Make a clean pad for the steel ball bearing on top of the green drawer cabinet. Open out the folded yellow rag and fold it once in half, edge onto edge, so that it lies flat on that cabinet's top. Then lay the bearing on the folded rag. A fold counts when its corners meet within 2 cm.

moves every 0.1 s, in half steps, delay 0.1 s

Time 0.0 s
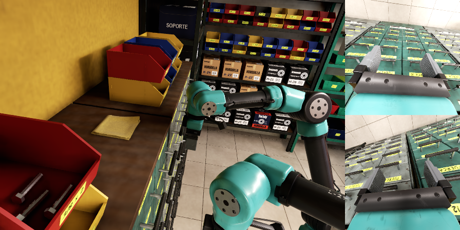C528 R529625435500600500474500403094 L534624324499600500475500403094

hold
R501486498500482500500 L500486500500506500500
R503466499500456500495 L500462500501518498495
R502450496499442502500 L499444502500534500500
R501442494501438503496 L496436503499548502496
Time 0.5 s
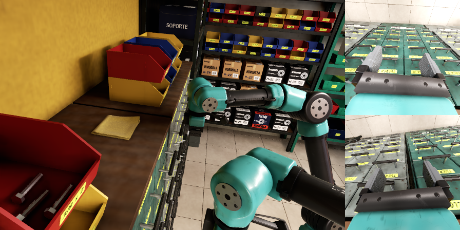C528 R529620435500600500496500400089 L534619324500600500466500406089

R498438490503436506500 L494432503499560506500
R496434487505432512496 L491428504501568512496
R491434482508428515500 L488430505501572516500
R484434478510424519496 L484428505498576521496
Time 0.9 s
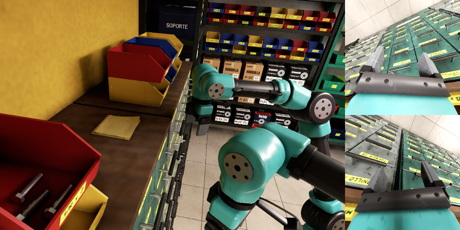C528 R528606432493600501544504410081 L533603325494600501427496431081

R478436473514420521500 L476430508493580526500
R474438468518418523495 L472434510492584529495
R465444464523414525500 L467440512489586530500
R458450460527416525495 L463444515483584532495
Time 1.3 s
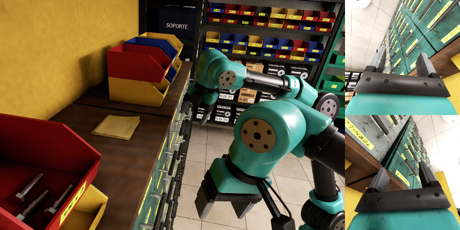C528 R523592426476597504585523453072 L528588327476597506404477487072

R451454456532418525500 L455452517480584535500
R443458453535416527496 L449458516476584537496
R438466454538420526500 L442464517473578540500
R432472453544424527497 L436470519469576542497
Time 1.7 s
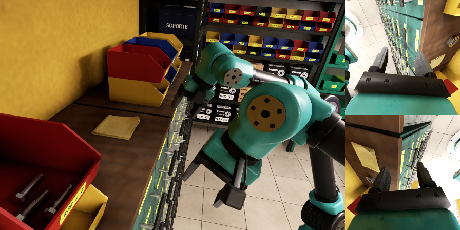C528 R512582417455589505588544520063 L518578330456589511425457549063

R426480451547428527500 L431478520467572542500
R422484451547432527500 L428484521465568541500
R416490454547438527500 L424490521463562542500
R415494456550444526500 L422494520463558542500
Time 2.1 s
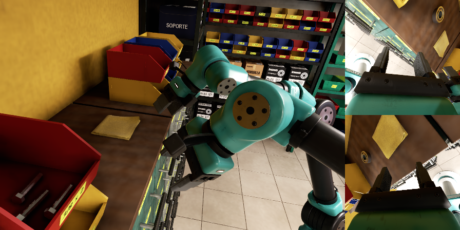C528 R495578406436577505554540574060 L503573335439577518476460588060

R417500459549450523500 L424500521465550538500
R420502463545456521500 L424504521465544536500
R424506468541462521500 L428506521466538534500
R432508471537468519500 L433508517471532530500
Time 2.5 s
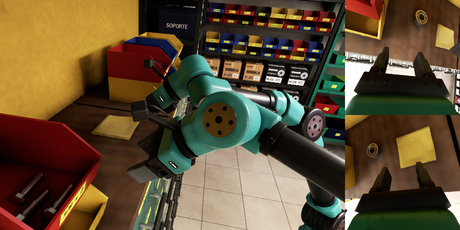C528 R478578398423564504517515597060 L486573340427564524518485597060

R453506482527480514500 L454506510480522521500
R477504493
R497498501502498501500 L497500501
R500500500
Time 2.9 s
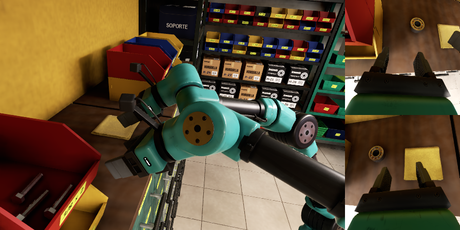C528 R470578395418557504504500600060 L479574341422557526532500595060

hold
R500502500500500500482
R498514508500504500500
R496532521500508500466
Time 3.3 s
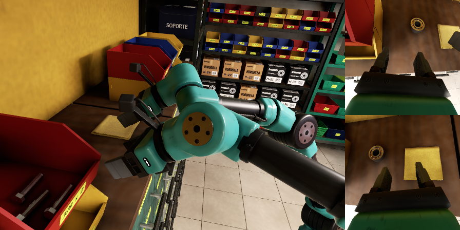C528 R470579395418557504504500600054 L478574342422557526532500595060

R496544525500512500500
R496544521499512502500
R496544512500508500500
R495542506500504500500
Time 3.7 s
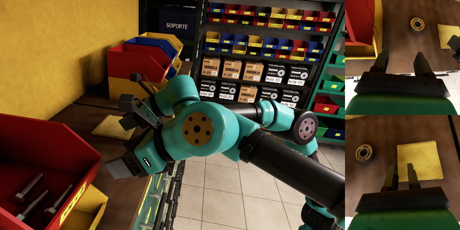C528 R469588399418557510512500599024 L478574342422557526532500595060

R496530503
R499514502
R500504500500500500497
R498502499499500497509
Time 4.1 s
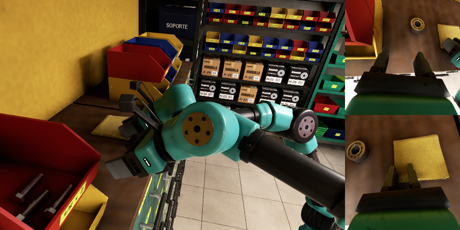C528 R468593400418557511513500599024 L479574342422557526532500595060

R500502500
R500502500500500500500
R500502500
hold
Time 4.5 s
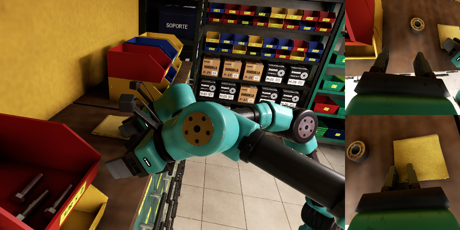C528 R468593400419557511513500599024 L478574342422557526532500595060

hold
R500502500501500498490
R500502500501500498490
R498502499500500500490
R497502501500500500493
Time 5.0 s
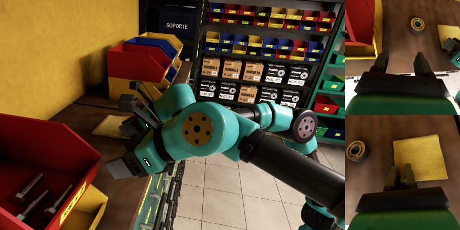C528 R468593399419557511513500599014 L478574342422557526532500595060

R499502502500500500493
hold
R500502500500500500495
hold
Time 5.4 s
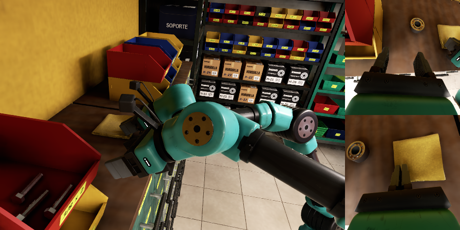C528 R468593400419557511513500599003 L479574342422557526532500595060

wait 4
R500500500
hold
hold
R502484505492500503500
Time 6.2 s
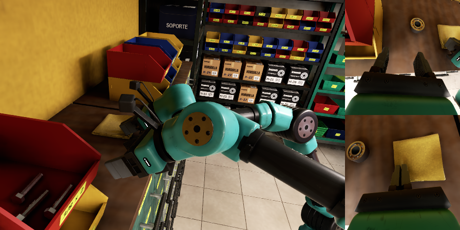C528 R468593400419557511513500599002 L478574342422557526532500595060

R503466513486500506500
R503452520482502509500
R502448522479502510500
R508440529474498511500
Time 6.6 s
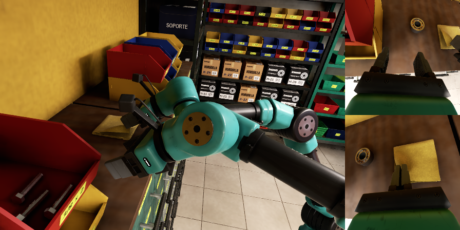C528 R469587402416555506514509599002 L478574342422557526532500595060

R512434533467494512500 L502500505
R517426540461492514500 L508506536500504500500
R521422542463492515500 L512512569500508500500
R526414536463494515500 L514514586500510500500
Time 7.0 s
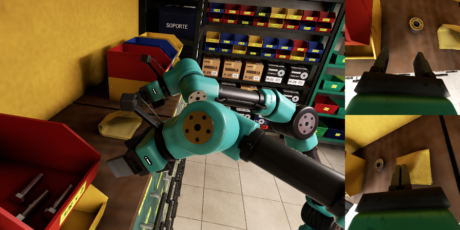C528 R471573409412547491509533594002 L479574344423557527532500595060

R527412518461494514500 L513516583500508500500
R530406500460504513500 L515514584501508503500
R531408484461514509500 L514516586501510503500
R519442485477512506500 L514514582502510501500
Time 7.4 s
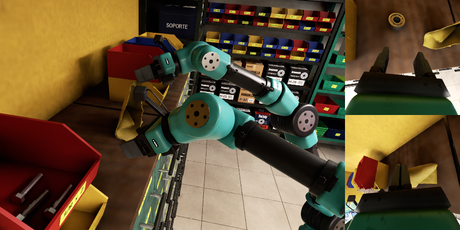C528 R477553414408532478502560580002 L482578363424557532539500592060

R507486499 L514516586500510500500
R503526506498502499500 L515514584500510500500
R505546507499500497500 L515514580500510500500
R504536505 L509508548
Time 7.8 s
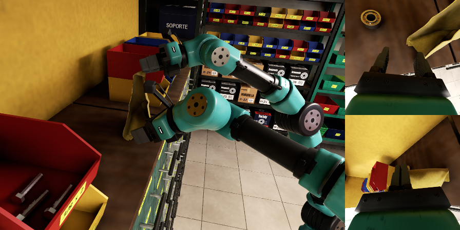C528 R480548412406528481505568573002 L486581382426556537545500589060

R502512501501500498500
L498500499502500501500
hold
L500500500
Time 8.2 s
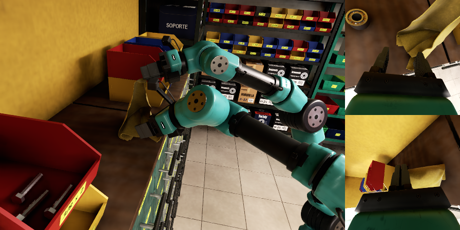C528 R480553413406529481506568573002 L487582388427556539547500588060

hold
hold
R500506500 L518512514498506499487
R498512499 L535524527498514499474
R498514499 L542530533499516497500
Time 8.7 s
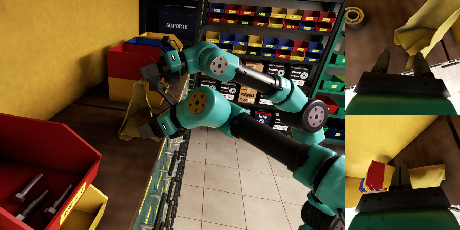C528 R480554413406529481506568573002 L489584390429557541550500586051

R498514499 L539528529499516497500
L526518520
hold
hold
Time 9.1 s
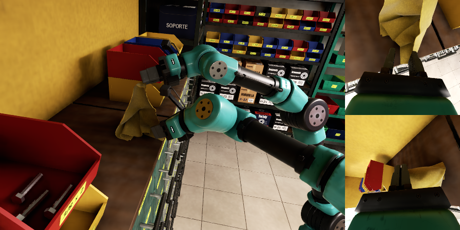C528 R480556413406529481506568573002 L496588395433557547558500582034

hold
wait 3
R492500498 L498502504500496500496
R483500498 L497502510500490500492
R480502499 L495502513500488500500
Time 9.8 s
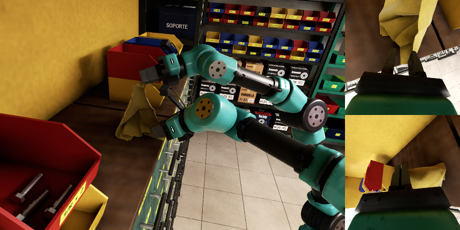C528 R479556412406529481506568574002 L495588395432558546556500583027

R484500501 L496502512500490500500
R489500499 L497502505500494500500
L499500502
R500500500
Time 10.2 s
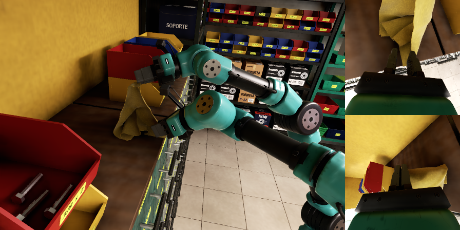C528 R476556412406529481506568574002 L495589397430558541551500586026

hold
hold
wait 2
L497510496500494500500
L496522495500490500500
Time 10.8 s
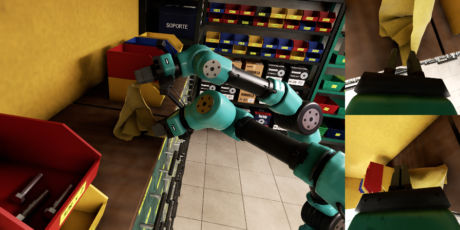C528 R476556412406529481506568574002 L495589397430558541551500586026

L496526495500492500500
L496524498
L498516499
hold
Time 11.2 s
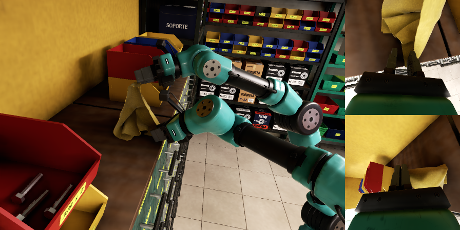C528 R476556412406529481506568574002 L494592397427557538546500589026

hold
R507508508511494501500 L495512497
R515518515521488504500 L490512493
R519520519523486503500 L488510492
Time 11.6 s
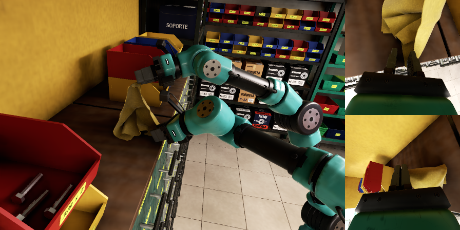C528 R476557413407530480505565576002 L494592396427557539546499589026

R519522519524486501500 L487508491
R519522519526486502500 L487506491
R519520516523486503500 L488504492
R511514510515492501500
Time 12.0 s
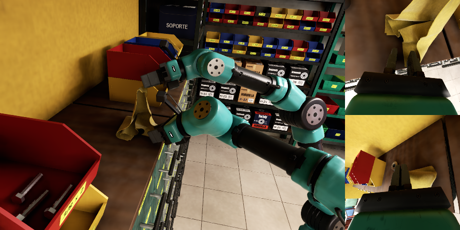C528 R481561417408532476495550586002 L492592394427557538546499589026

hold
hold
hold
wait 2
L501496503500498500500
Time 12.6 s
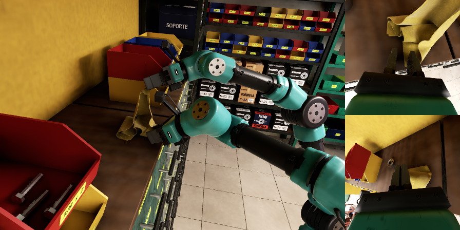C528 R482563418409533475491544589002 L491592394427557538546499589026

L505488507500496500496
L516488522497492501500
L520496531497488501500
L514508525500492500500
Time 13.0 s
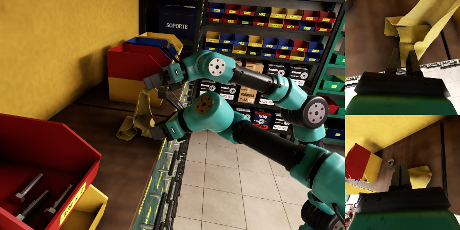C528 R482563418409533475491544589002 L494591397426558534542500591022

R500500500500498500500 L506516510
L501512503
hold
hold
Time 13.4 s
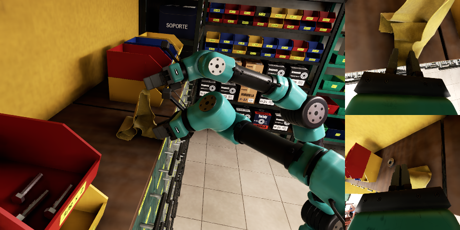C528 R482563418409533474491544589002 L495592399425557533540500592022

L500506500
hold
L500502500
L502496501
L504494502
L506496501500496500500
L504502500
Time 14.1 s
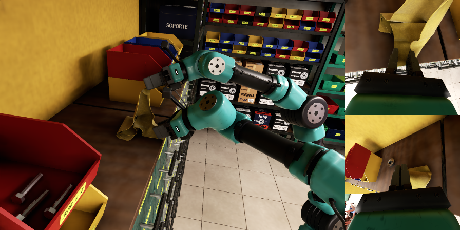C528 R482563418409533474491544589002 L495592399425557533540500592022

L504508500
hold
L500504500
hold
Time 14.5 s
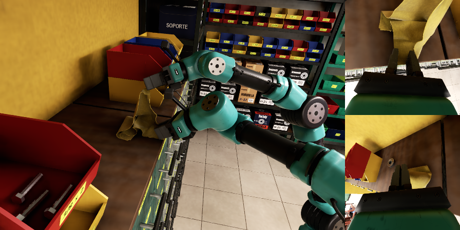C528 R482563418409533474491544589002 L496592399424557531538500592022

hold
hold
hold
hold
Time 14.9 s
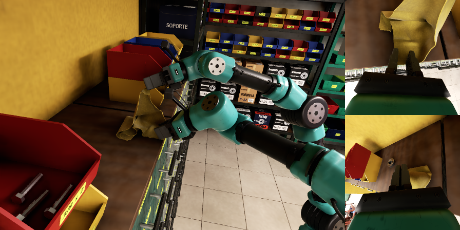C528 R482563418409533474491544589002 L496592399424557531538500592022

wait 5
L499504502498500499490
L499504502498500499490
L498504499500500500490
L498504499500500500493
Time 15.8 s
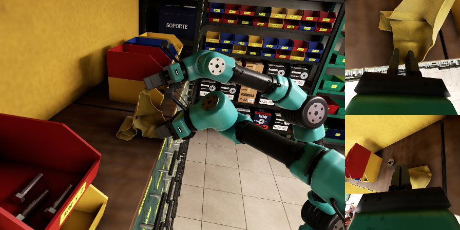C528 R482563418409533474491544589002 L496592400424557531538500592013

L500504500500500500494
L499504502
L499504502501500498495
hold
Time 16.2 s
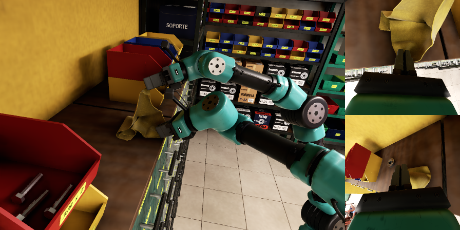C528 R482563418409533474491544589002 L496592399424557531538500592003

hold
hold
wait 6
R507508504501502498500 L501478489501504503500
R515516510501502494500 L503450477503506504500
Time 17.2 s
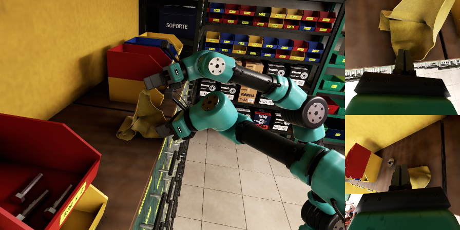C528 R482563418409533474491544589002 L496592399424557532538500592002

R524512510501502494500 L507430465504508505500
R531506509502504492500 L506430463504508505500
R555494503501512489500 L507414447505504507500
R574486500500520487500 L506408440505498507500
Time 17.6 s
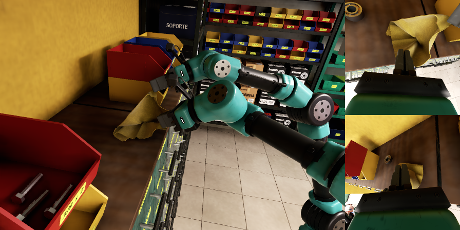C528 R489565420410538478496544590002 L497577391424553538543498590002

R588472496498524486500 L509404435507496508500
R586466495494524486500 L510408438505498507500
R568450490478526486500 L518412444500500504500
R549440487459528488500 L525418457496500500500
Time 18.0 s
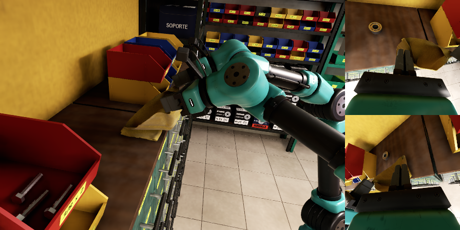C528 R507559419412546492517547587002 L500557377421548538542497591002

R538440484449528489500 L530430464495502497500
R538446484448528491500 L539446473495502497500
R544468485448530491500 L545464478496500498500
R556486488448530491500 L553478485497500496500
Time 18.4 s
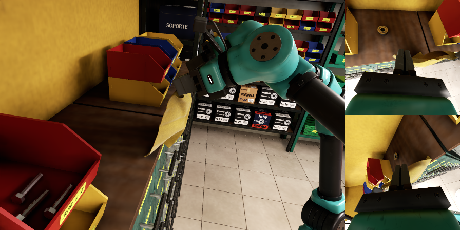C528 R516546416414550493537572559002 L507543370422550537543500590002

R565496491448530491500 L561486487498500495500
R565498491454528490500 L561492487497500496500
R544498493470518493500 L540496492
L513500497
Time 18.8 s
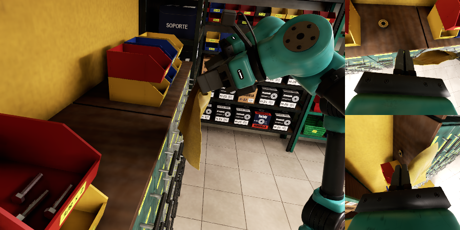C528 R529545414415553493550584521002 L520540367423552536543500590002

hold
L500500500501500498500
hold
hold
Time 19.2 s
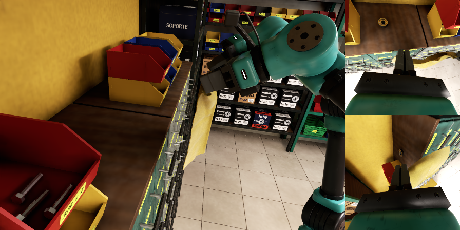C528 R529545414415553493551584519002 L520540367424553537543500590002

hold
hold
hold
hold
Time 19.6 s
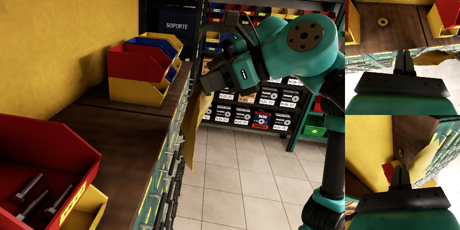C528 R529545414415553493551584519002 L520540367424553537543500590002

hold
hold
hold
hold
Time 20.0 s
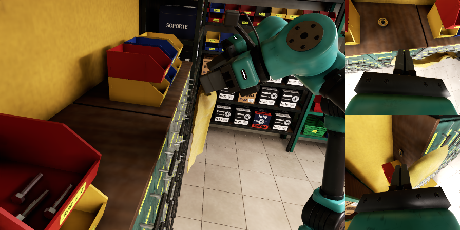C528 R529545414415553493551584519002 L520540367424553537543500590002

hold
hold
hold
hold
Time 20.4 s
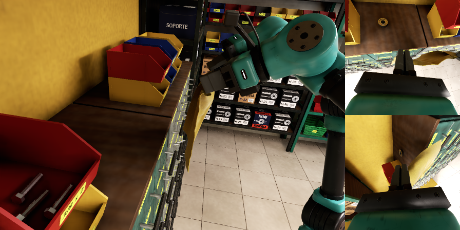C528 R529545414415553493551584519002 L520540367424553537543500590002

hold
hold
hold
hold
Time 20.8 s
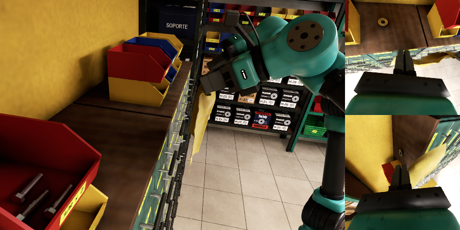C528 R529545414415553493551584519002 L520540367424553537543500590002

hold
hold
hold
hold
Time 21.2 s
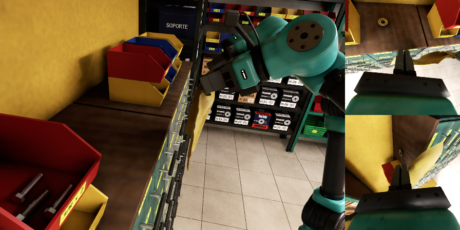C528 R529545414415553493551584519002 L520540367424553537543500590002

hold
hold
hold
hold
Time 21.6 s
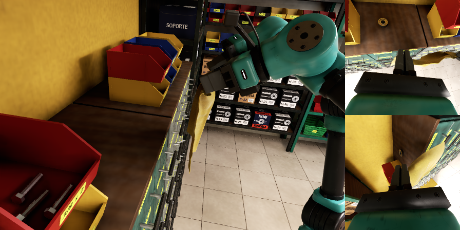C528 R529545414415553493551584519002 L520540367424553537543500590002

hold
hold
hold
hold
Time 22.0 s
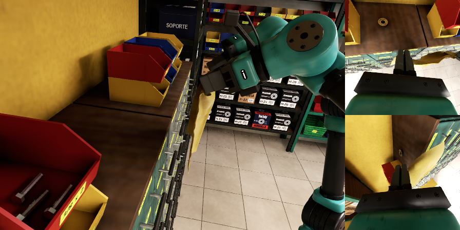C528 R529545414415553493551584519002 L520540367424553537543500590002

hold
hold
hold
hold
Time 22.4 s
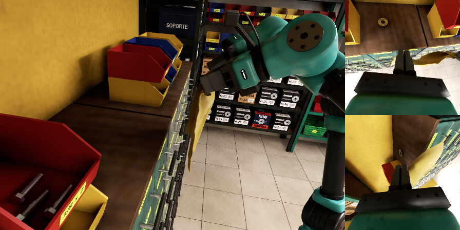C528 R529545414415553493551584519002 L520540367424553537543500590002

hold
hold
hold
R475536505504500500500 L473534504500498500500
R449572512509500500500 L447570511500496500500
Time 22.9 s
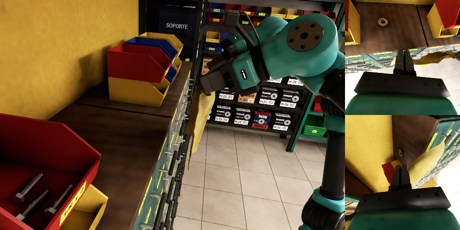C528 R529545414415553493551584519002 L520540367424553537543500590002

R434582515509498500500 L435582513500496500500
R435574513509498500500 L435576513500496500500
R428570512511498501500 L428574512500496500500
R427562514517496502500 L429568515500496500500
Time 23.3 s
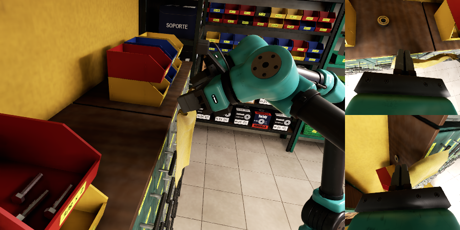C528 R517561416416553495551582525002 L507556370423553534540500592002

R421556513542478501500 L426564516500496500500
R417550509571460503500 L423560519
R418542507581452504500 L424554517500498500500
R414540510580452503500 L418550519
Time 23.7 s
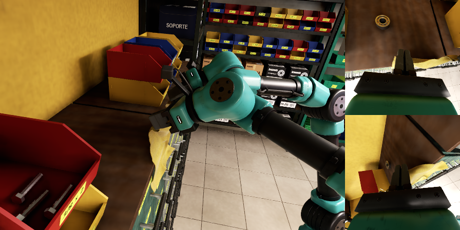C528 R500574419415553498543570557002 L491570373422553532538500592002

R410536512563460504500 L415544521502498501500
R405538518550470503500 L408542525504496502500
R406534521543476504500 L409538527505496503500
R407530524538478504500 L407532526505498503500
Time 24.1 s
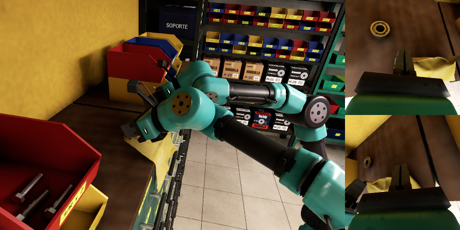C528 R480582422415553498519532593002 L472580378421553531536499593002

R410524521528484503500 L410524526
R410520521517490502500 L410520526503500499500
R424512517 L425516520504500500500
R441510514 L441512514504502500500
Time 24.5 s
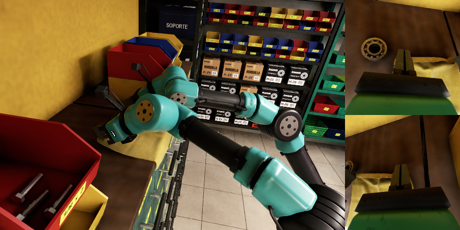C528 R460588427415552499506512599002 L452586384421552532536496593002

R459504510497502501528 L459504510503502499528
R474506507 L474504507
R490504502 L491502504
hold
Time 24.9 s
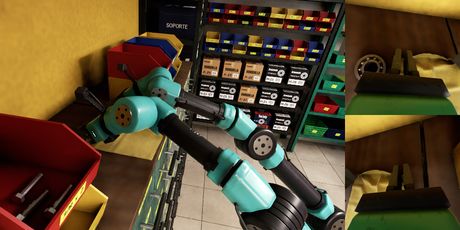C528 R450590429415552499506513599013 L442588386422552534537494593015

hold
hold
R500496500499500502506 L500496500501500503506
R509476500498498508500 L506476497503502508500
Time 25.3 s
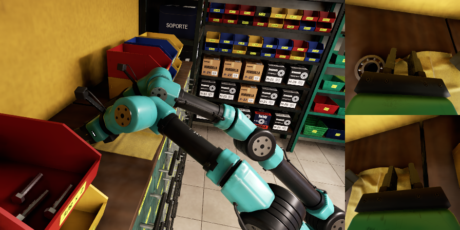C528 R450590429414552499506513599030 L442588387422552534537494593030

R520454501500498513510 L516454490503504513508
R537446503503498508500 L535448484500502509500
R551458502507496499507 L547458479496498500507
R570470500512494495500 L565468475493496496500
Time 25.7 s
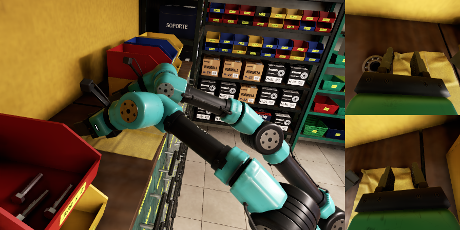C528 R454582430412547498504513599043 L446580385419546536538495592043

R584478499517494493508 L579478473494496495508
R599490492514496491500 L594488475495496493500
R610502487508500488508 L607502476494496490508
R625506484504502488500 L625506477494496490500
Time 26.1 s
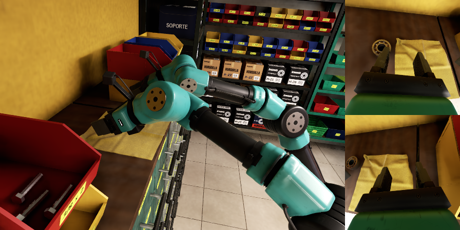C528 R472577429414551500501502600058 L463576379420551531535498594058

R630514479502502488500 L630512475494496490500
R595510486 L595510482495498493500
R535508493500500496500 L534508491
hold
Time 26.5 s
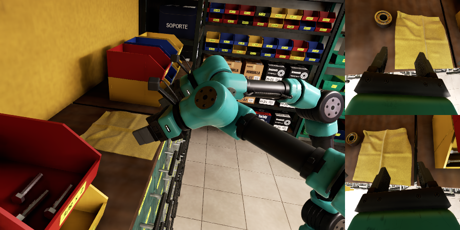C528 R497578425417556502502500600066 L488577374422556527533500594066

R498500499
hold
hold
hold
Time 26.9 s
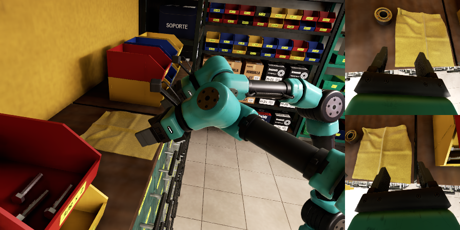C528 R498579425418557502502500600066 L488578374423557527533500594066

R496500500 L497498501
hold
hold
hold
hold
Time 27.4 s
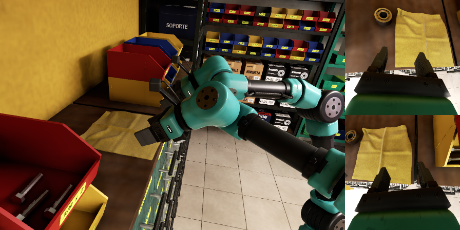C528 R497579425418557502502500600066 L488577374423557527533500594066

R504524500500500496478 L503524499499500497478
R506546501501502494460 L503548499498498495460
R504552502501502494460 L503554499499498493462
R504548502499502493460 L503546499499498493470
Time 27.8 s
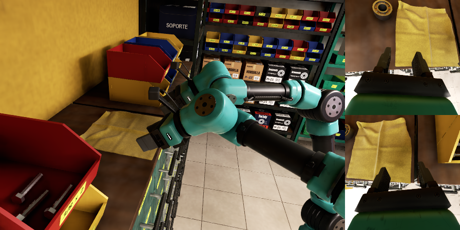C528 R498586425420560503503500600066 L488584374424560526532500595047

R504542502 L501542498
R502536501 L500536500
R500522500500500500463 L501520498
L500508500
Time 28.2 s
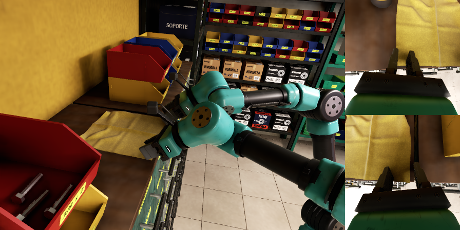C528 R498594425421561503504500600046 L488592374425561525532500595022

hold
L500502500498500499500
hold
hold
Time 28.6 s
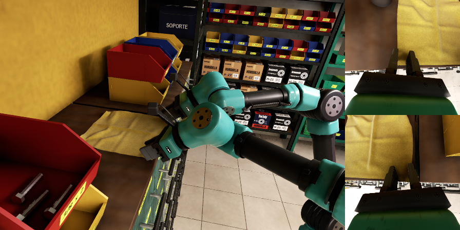C528 R498594425421561502504501600027 L489592374425562525532500595022

R499506502503500499497
hold
hold
R497504492 L500502509
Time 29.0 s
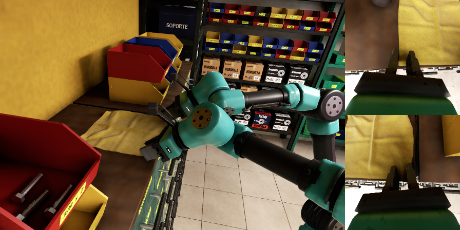C528 R498594425421561503504500600021 L489592374425562525532500595022

R497504485501502498490 L501504516500500500478
R497502489501500498490 L501502512
R497502496501500498494 L500502504
R498502499500500500495
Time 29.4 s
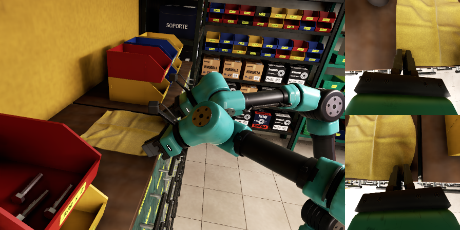C528 R498594423421562503504500600006 L489592376425561525532500595003

hold
hold
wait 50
R513446493500498504500 L514446494502502505500
R529392488501496512500 L531392489503504511500
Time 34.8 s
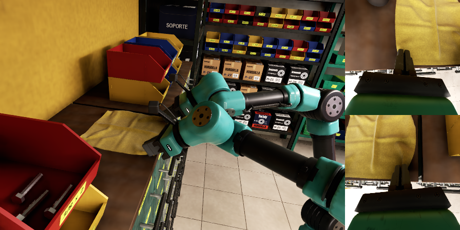C528 R498594423421561503504500600003 L489592376425561525532500595002

R541372485502496514500 L541372485504504513500
R539386486501496512500 L540386489503504513500
R544396485500498509500 L546396485503502508500
R550404486499498506500 L550404486502500505500
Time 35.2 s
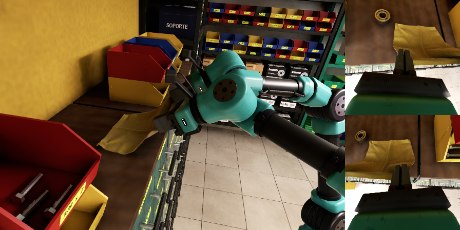C528 R505570420416554501501500600003 L497569374421554529534500594002

R553414485 L554412487
R557420485501500503500 L559418486501500503500
R560428484501500503500 L560428484503500504500
R561436487500500504500 L559436486
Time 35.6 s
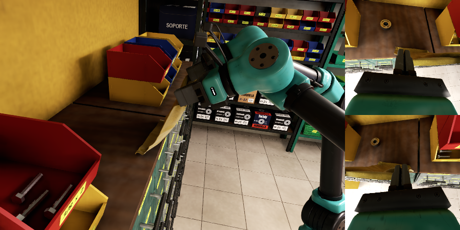C528 R517550417414552500500500600003 L509549370420552530535500594002

R538464492 L538464492499500502500
R513488497 L513488497
hold
hold
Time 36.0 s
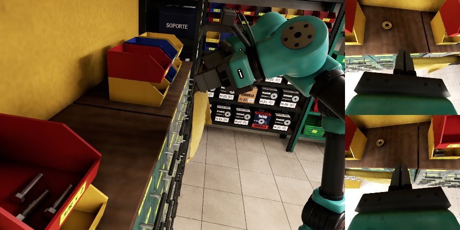C528 R525542415413550500500500600003 L517540368419550530535500594002

hold
hold
hold
hold
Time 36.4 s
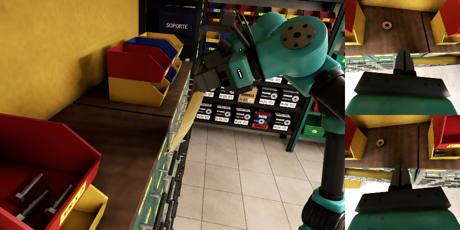C528 R525541415413550500500500600003 L517540368419550530535500594002

hold
hold
hold
hold
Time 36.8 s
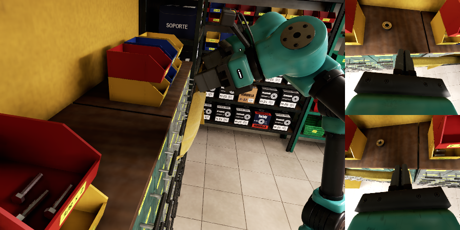C528 R525542415413550500500500600003 L517540368419550530535500594002

hold
hold
R479532505 L479532505
R459564510 L459564510
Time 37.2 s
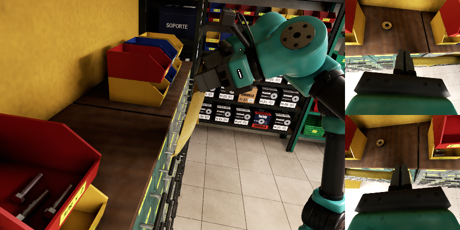C528 R525542415413550500500500600003 L517540368419550530535500594002

R445572514 L446572513
R445560514 L444560512
R435550513 L435550513
R430540513 L430540513
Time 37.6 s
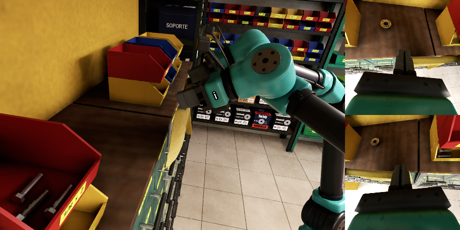C528 R515555417413550500500500600003 L506554371419550530535500594002

R420530515499500502500 L420532515501500503500
R413520516500500504500 L413522516503500504500
R405516518 L403518517503500504500
R406514517500500504500 L406512517502500505500
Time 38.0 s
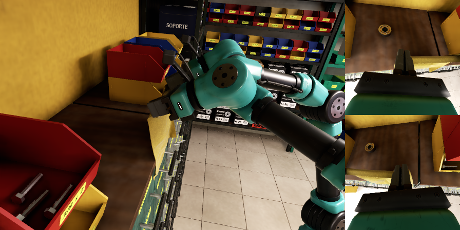C528 R497562421413549500500500600003 L489561374418549530535500594002

R409512516500502509500 L409510516503500508500
R416508515501502512500 L416508515503500511500
R423506514500500513500 L423508514504500513500
R426512513501500512500 L426514513505500512500
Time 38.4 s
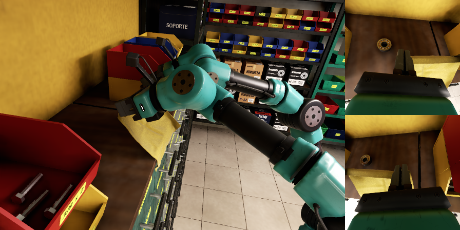C528 R478565424410544501501500600003 L469563378416545531535500594002

R435534512 L436534510502500505500
R445556510500500500500 L446554508498500499500
R483548502500500496500 L485546503498500495500
R520532497500500491500 L520532497497500492500
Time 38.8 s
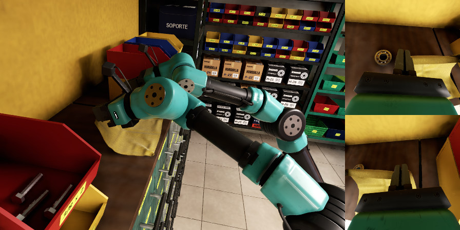C528 R464572427409540500500500600003 L455570380414541532535500594002

R549514492500500487500 L548516491497500489500
R557516489500500482500 L556518491493500483500
R570512487500500482500 L570510487493500483500
R572510488500500482500 L574508489493500483500
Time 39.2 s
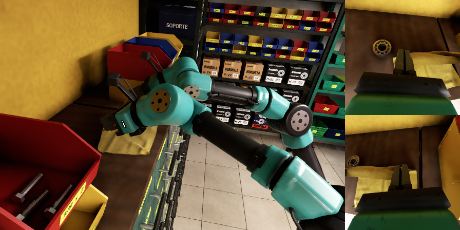C528 R471577425413549501501500600003 L463576379418548531535500594002

R545504492499500488500 L547504493
R515502497 L516502499498500495500
hold
L500500500
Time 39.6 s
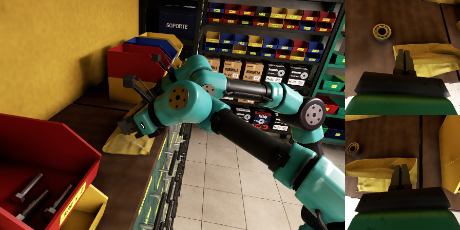C528 R481578424417556500501500600003 L473577377422556529535500594002

hold
hold
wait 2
R508516502501500498500 L525516499499496497500
R519532503500500496500 L547532500499492497500
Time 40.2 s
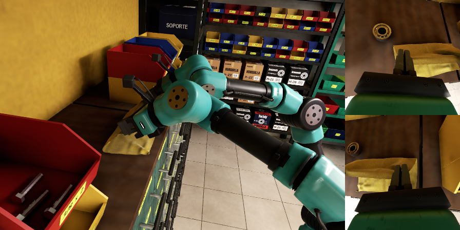C528 R481578424417556500501500600003 L473577377422556529535500594002

R522536505500500496500 L551534502497490496500
R516536508500500496500 L538538504498490495500
R513536514 L528538510499492497500
R512536515 L518536514
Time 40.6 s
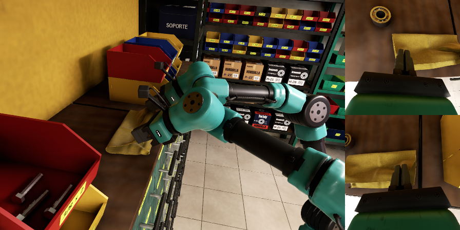C528 R485586425419558501501500600003 L482584378422558523529500596002

R509534514500502500500 L511532513500496500500
R506528510500504500519 L507528508500496500520
R503514506 L504516502
R502504505 L499506497
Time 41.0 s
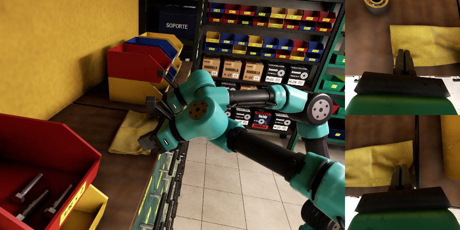C528 R487593428419558502502500600004 L485592380421558521525500597002

R501502507501502498500 L497502492
R501500512500504500500 L498502490
R501500512500504500500 L498500486
R501496512500504500512 L497496487500500500514
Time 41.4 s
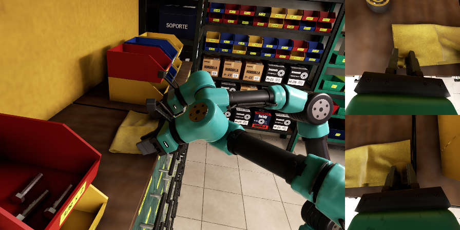C528 R487593429419559503504500600022 L485592379421558521525500597022

R502480505 L496480491
R504462500500504500524 L490462497501502503519
R509448496 L484452501500504504500
R514442494500502500518 L474452498500504504523
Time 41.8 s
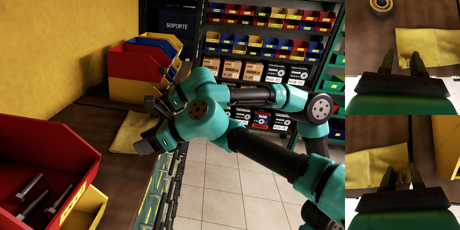C528 R488589431419559505507500600040 L484588377421558521526500597045

R526444498 L447462489501502503500
R537454503500500500515 L419478478502500501527
R542466506 L403490474
R546474508 L398494472499498502500
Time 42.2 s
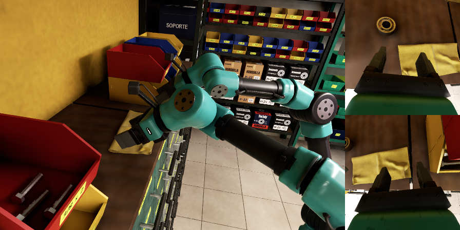C528 R493578430419559506508500600067 L473580375421556523528500596076

R545478510 L396496471
R532484508 L430498479
L472500490
hold
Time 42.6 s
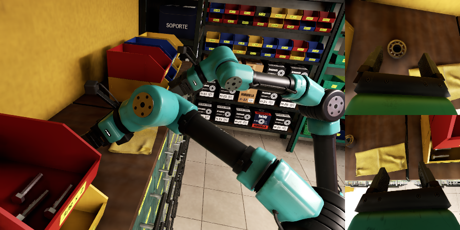C528 R502573432419558506507500600070 L453579369420556522527500596086

R500500500
hold
R500500500
hold
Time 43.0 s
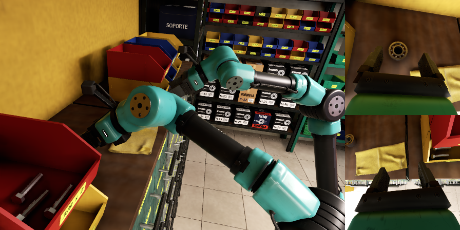C528 R503573432419559506507500600070 L452579369420556522527500596086

L502498501
hold
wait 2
R492510498500500500493 L536502509501500498490
R482520495500500500487 L572502522501500498480
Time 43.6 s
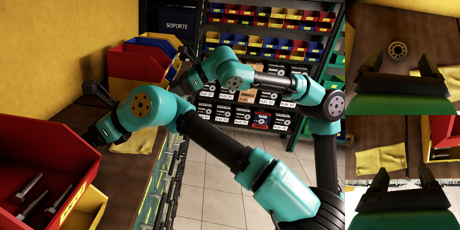C528 R503573432419559506507500600070 L453579369420556522527500596086

R480524494 L589498524501500498500
R479526493500500500493 L585506524499500497481
R480524494 L585510519499498497500
R479526493500500500494 L581516517499498497487
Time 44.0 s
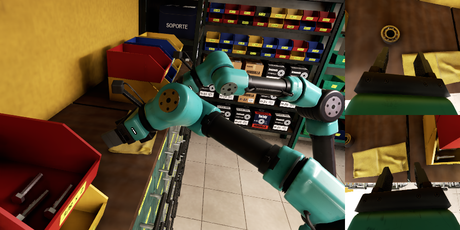C528 R499577431419559506507500600050 L470579374421557522527500596057

R479524493 L579522516499498497500
R480522494 L572524513499498497500
R490514497 L546518508
L517508502499500497500
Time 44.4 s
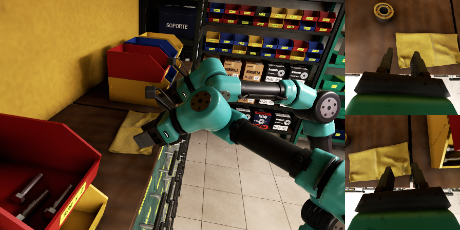C528 R494583430419559506507500600044 L487584377421558520525500597044

L500502500
hold
hold
hold
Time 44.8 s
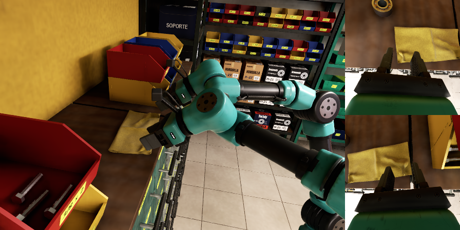C528 R494583429419559506507500600044 L489585377422559520525500597044

L500500500
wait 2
L495508506504498500486
L487518511508494497472
R500500500 L487524511508492497500
L492524507508494497500
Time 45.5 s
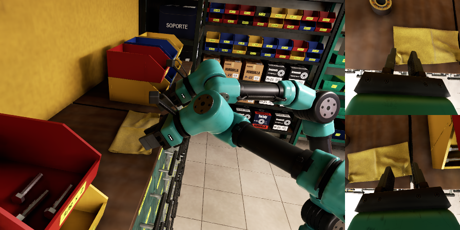C528 R494583429419559506507500600044 L487587379422559520522496597026

L495526504505496498500
L496526503
L499516502
L499506497
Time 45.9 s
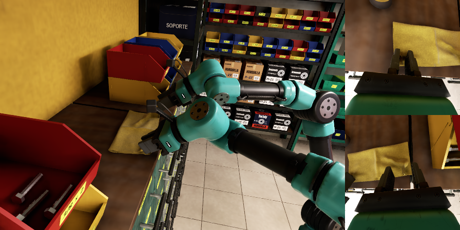C528 R494583429419559506507500600044 L486592380422559520519493598016

L498504495
L497504492
L496504487
L493504483
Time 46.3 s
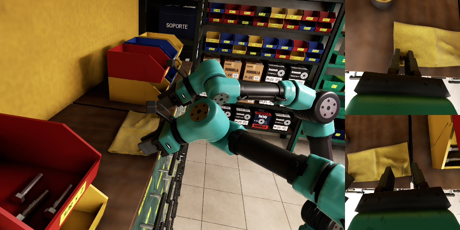C528 R494583429419559506507500600044 L486592378421559520520493598016

hold
L497504496
hold
hold
R498504504500502500460 L498504499497502501500
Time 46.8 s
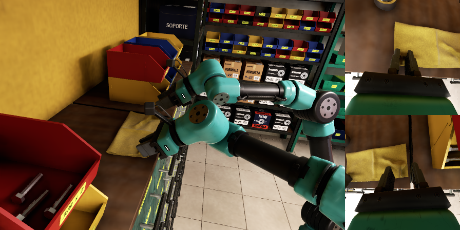C528 R494583429419559506507500600044 L485592377421559520520493598016

R495508504500504500460 L498504499496504500500
R493512505500504500461 L499506502493504501500
R492514507 L499504502493504501500
R492516507
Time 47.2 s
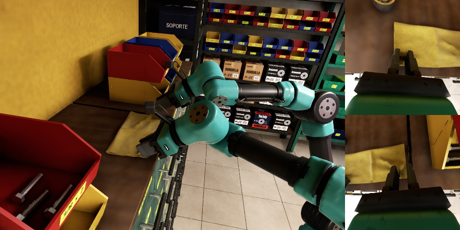C528 R493585430419558508510500600016 L485592377421559520522497597016

R491518504
R492522503
R496526500
R497518489
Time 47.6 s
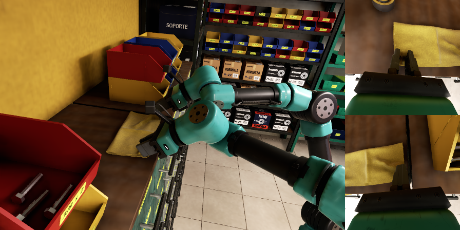C528 R491590431419559508510500600000 L485592377421559520523498597016

R497508480
R495506479
R497508485 L500504500500502500500
R498508490
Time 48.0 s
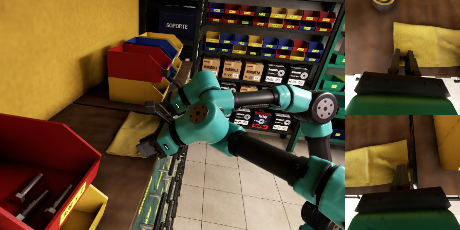C528 R490592427419558508510500600000 L485592377421559520523498597016

R499508497
R501506507
R503504513
R502502517
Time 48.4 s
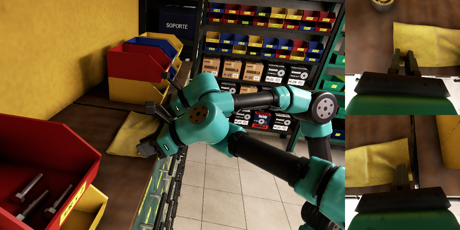C528 R490593428419558508510500600000 L485592377421558521524498597016

R502500519
R502500519
R501498516
R502488510
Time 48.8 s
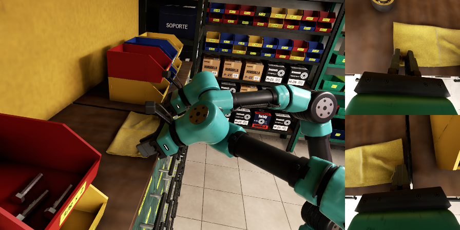C528 R491593431419558508510500600000 L485592377421558521524498597016

R503476504500500500525
R506468497500498500500
R509468491501498498540
R514466487500498500540
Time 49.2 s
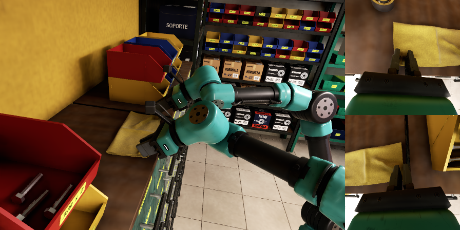C528 R492588432419559507509500600012 L485592377421558521524498597016

R515468483500498500534
R512480490
R505494496
hold
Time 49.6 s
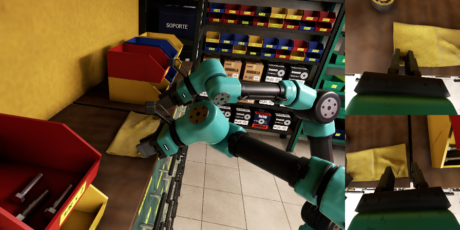C528 R494583429419559507508500600048 L485592377421558521524498597016

hold
R490502502500502500460
R480504503500504500460
R473510504500502500460
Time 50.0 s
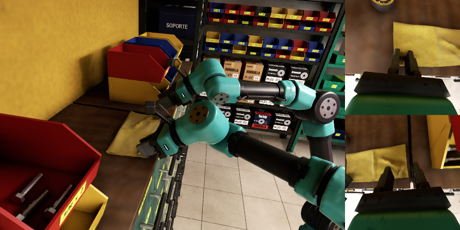C528 R493583429419559507509500600043 L485592377421558521524498597016

R472512506500500500462
R475518505
R478522504
R485528503
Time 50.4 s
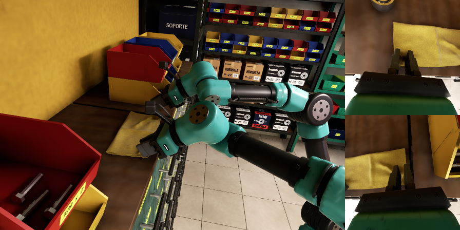C528 R487586430420559507509500600007 L485592377421558521524498597016

R490534502
R496530500
R500524500
R501512503
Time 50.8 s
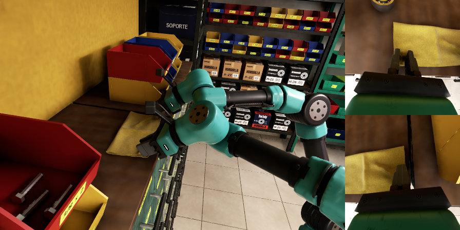C528 R486593431419559508509500600000 L485592377421558521524498597016

R502504505
R503502511
R504502513
R502502510
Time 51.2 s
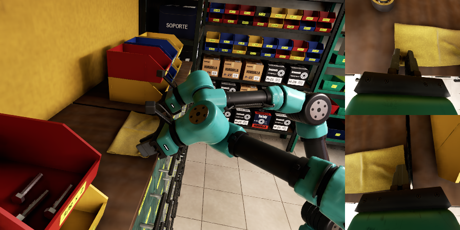C528 R486593432419559507509500600000 L485592377421558521524498597016

hold
hold
hold
R502490501
R502478501500500500525
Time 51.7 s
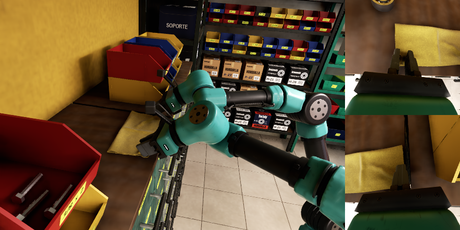C528 R487593433419559507509500600000 L485592377421558521524498597016

R509470496
R518470491500498500540
R531466487500498500538
R538470484
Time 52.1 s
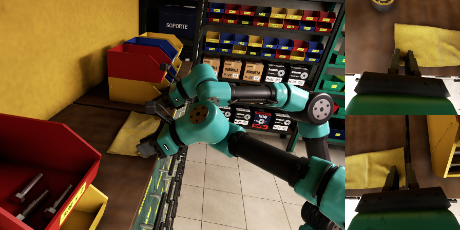C528 R490587432419559507508500600025 L485592377421558521524498597016

R527482487500498500500
hold
hold
hold
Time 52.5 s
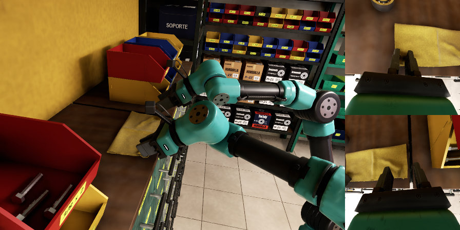C528 R494584430419559506507500600050 L485592377422558521524498597016

R508488502500500500505 L499490502497500501500
R517478502500500500510 L496476500496502500520
R523472503 L486462497497504501500
R521474502500500500506 L469458491499504502538
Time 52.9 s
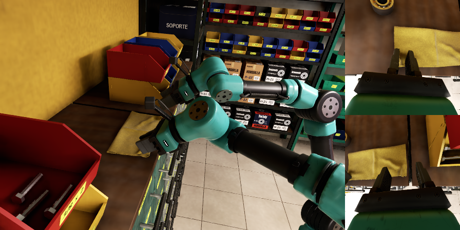C528 R496581430419559506507500600060 L485589377422559520525499597022

R521474504 L450460488
R521476504500500500504 L436466485501502503535
R522474505 L426476482
R521474504 L418484476500500504533
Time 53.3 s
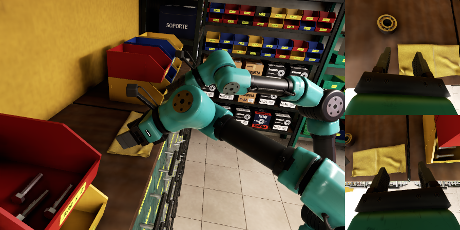C528 R501575431419559506507500600069 L473581374421558522527500596058

R511486501 L407494475
L406496474501500503500
L439500484
hold
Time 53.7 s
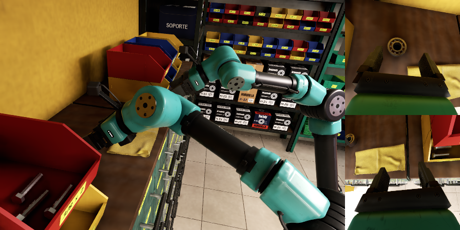C528 R503572431419559506507500600069 L454580369421557522527500596086

hold
L500498500
hold
hold
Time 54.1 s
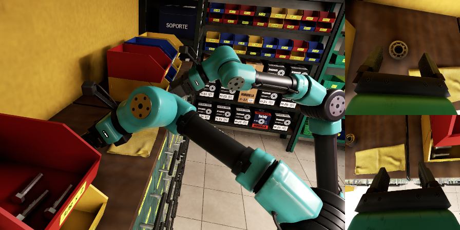C528 R503572431419559506507500600069 L453579368420556522527500596086

R520498517499502497500 L477516501
R541498535 L453530503
R549496544499502497500 L451536504
R548496543500504496500 L461530502
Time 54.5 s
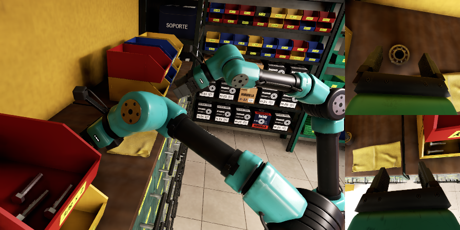C528 R509572436420560507508500600069 L447583369420556522527500596086

R548496543500504496500 L471530503
R543498538 L479532505
R528498524501502498500 L487524503
L489520503
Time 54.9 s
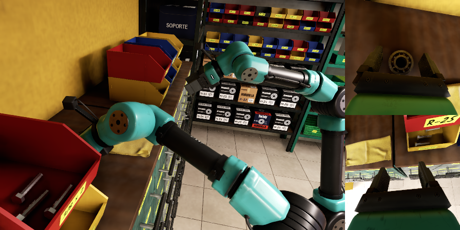C528 R519571444421561508511500599069 L441590369420556522527500596086

L495510502
hold
hold
L500500500500500500460
L500500500500500500460
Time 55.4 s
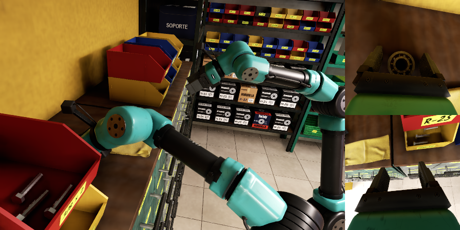C528 R519571444422562509511500599069 L440592370420556522527500596086

L500500500500500500460
L500500500500500500460
L500500500500500500460
L500500500500500500490
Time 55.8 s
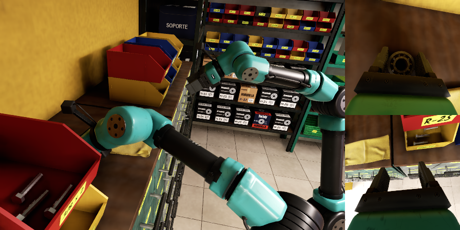C528 R519571444422562509511500599069 L440592370420556522527500596061

L502498501500500500490
L508490502500500500490
L517478507500502500500
L528460510
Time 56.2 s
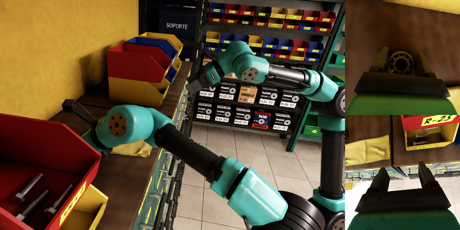C528 R519571444422562509511500599069 L441590370420556522527500596061

L534452513500502500500
L525466508
hold
hold
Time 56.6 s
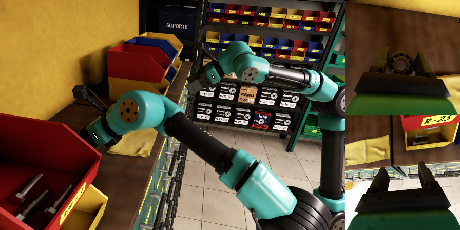C528 R519571444422562509511500599069 L447583372421556523528500596061

hold
L550500551500502500500
L598500602500506500500
L612498614499506502500
L591506594500506500500
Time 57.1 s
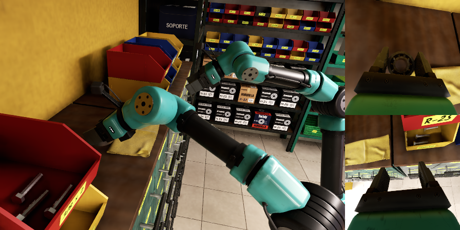C528 R519571445422562509511500599069 L457583383421556525530500595061

L574504574501508498500
L553508554501506498500
L533512533500504500500
L518520518500502500500
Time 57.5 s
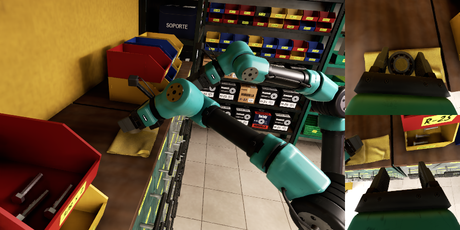C528 R519571444422562509511500599069 L473584400422556528534500594061

L507530508
L505530507
L504520502
hold
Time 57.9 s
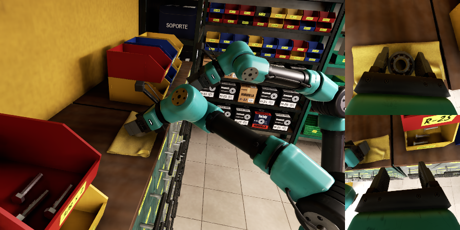C528 R519571444422562509511500599069 L476590402422556529535500594061

hold
L500500500
L500500500500500500519
hold
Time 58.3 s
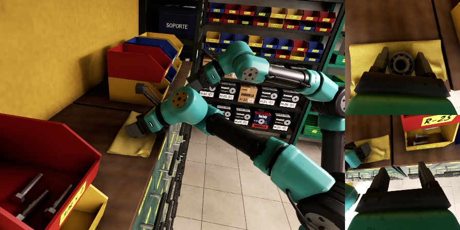C528 R519571444422562509511500599069 L476591403422556529535500594061

hold
hold
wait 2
L500498500
L505482498499500497500
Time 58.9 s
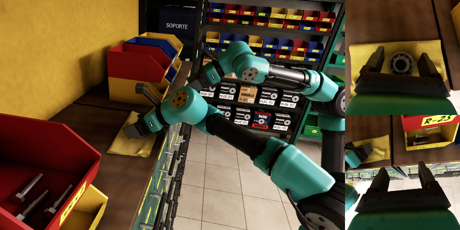C528 R519571444422562509511500599069 L476591402422556529535500594080

L511464497
L517450493497500496500
L523444487497500496503
L529452474499498497500
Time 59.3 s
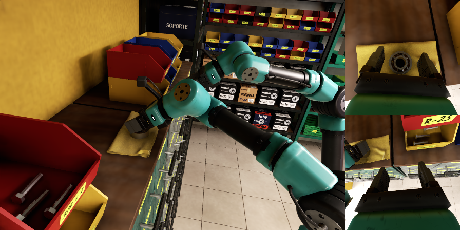C528 R519571444422562509511500599069 L478584401423558528535500594080

L533464458501496498504
L541470438500496500500
L547472418500496500503
L554476395500494500500
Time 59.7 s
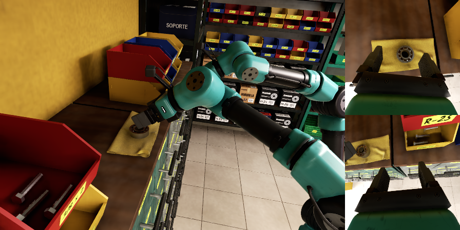C528 R519571445422562509511500599069 L485576393423559527533500594087

L561482378498494499504
L569484358
L568490360501496498500
L543496412
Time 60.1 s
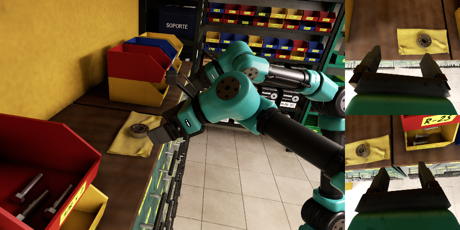C528 R519571445422562509511500599069 L499571366422558524530500596094

L513500471
hold
hold
hold
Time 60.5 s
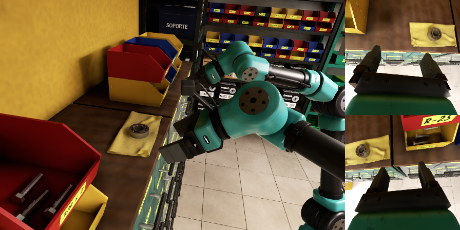C528 R519571444422562509511500599069 L504571355422559523528500596094

hold
hold
hold
hold
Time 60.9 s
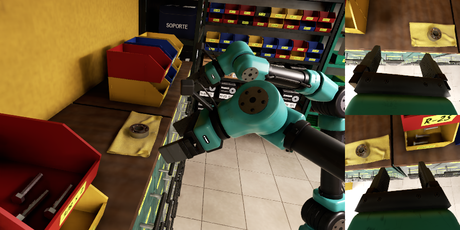C528 R519571444422562509511500599069 L504571355422559523528500596094

hold
hold
hold
hold
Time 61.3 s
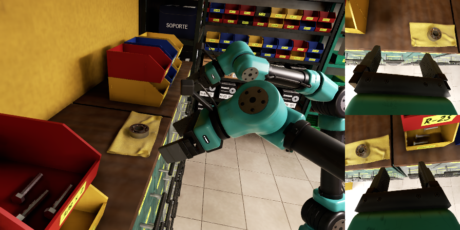C528 R519571444422562509511500599069 L504571355423559523528500596094

done
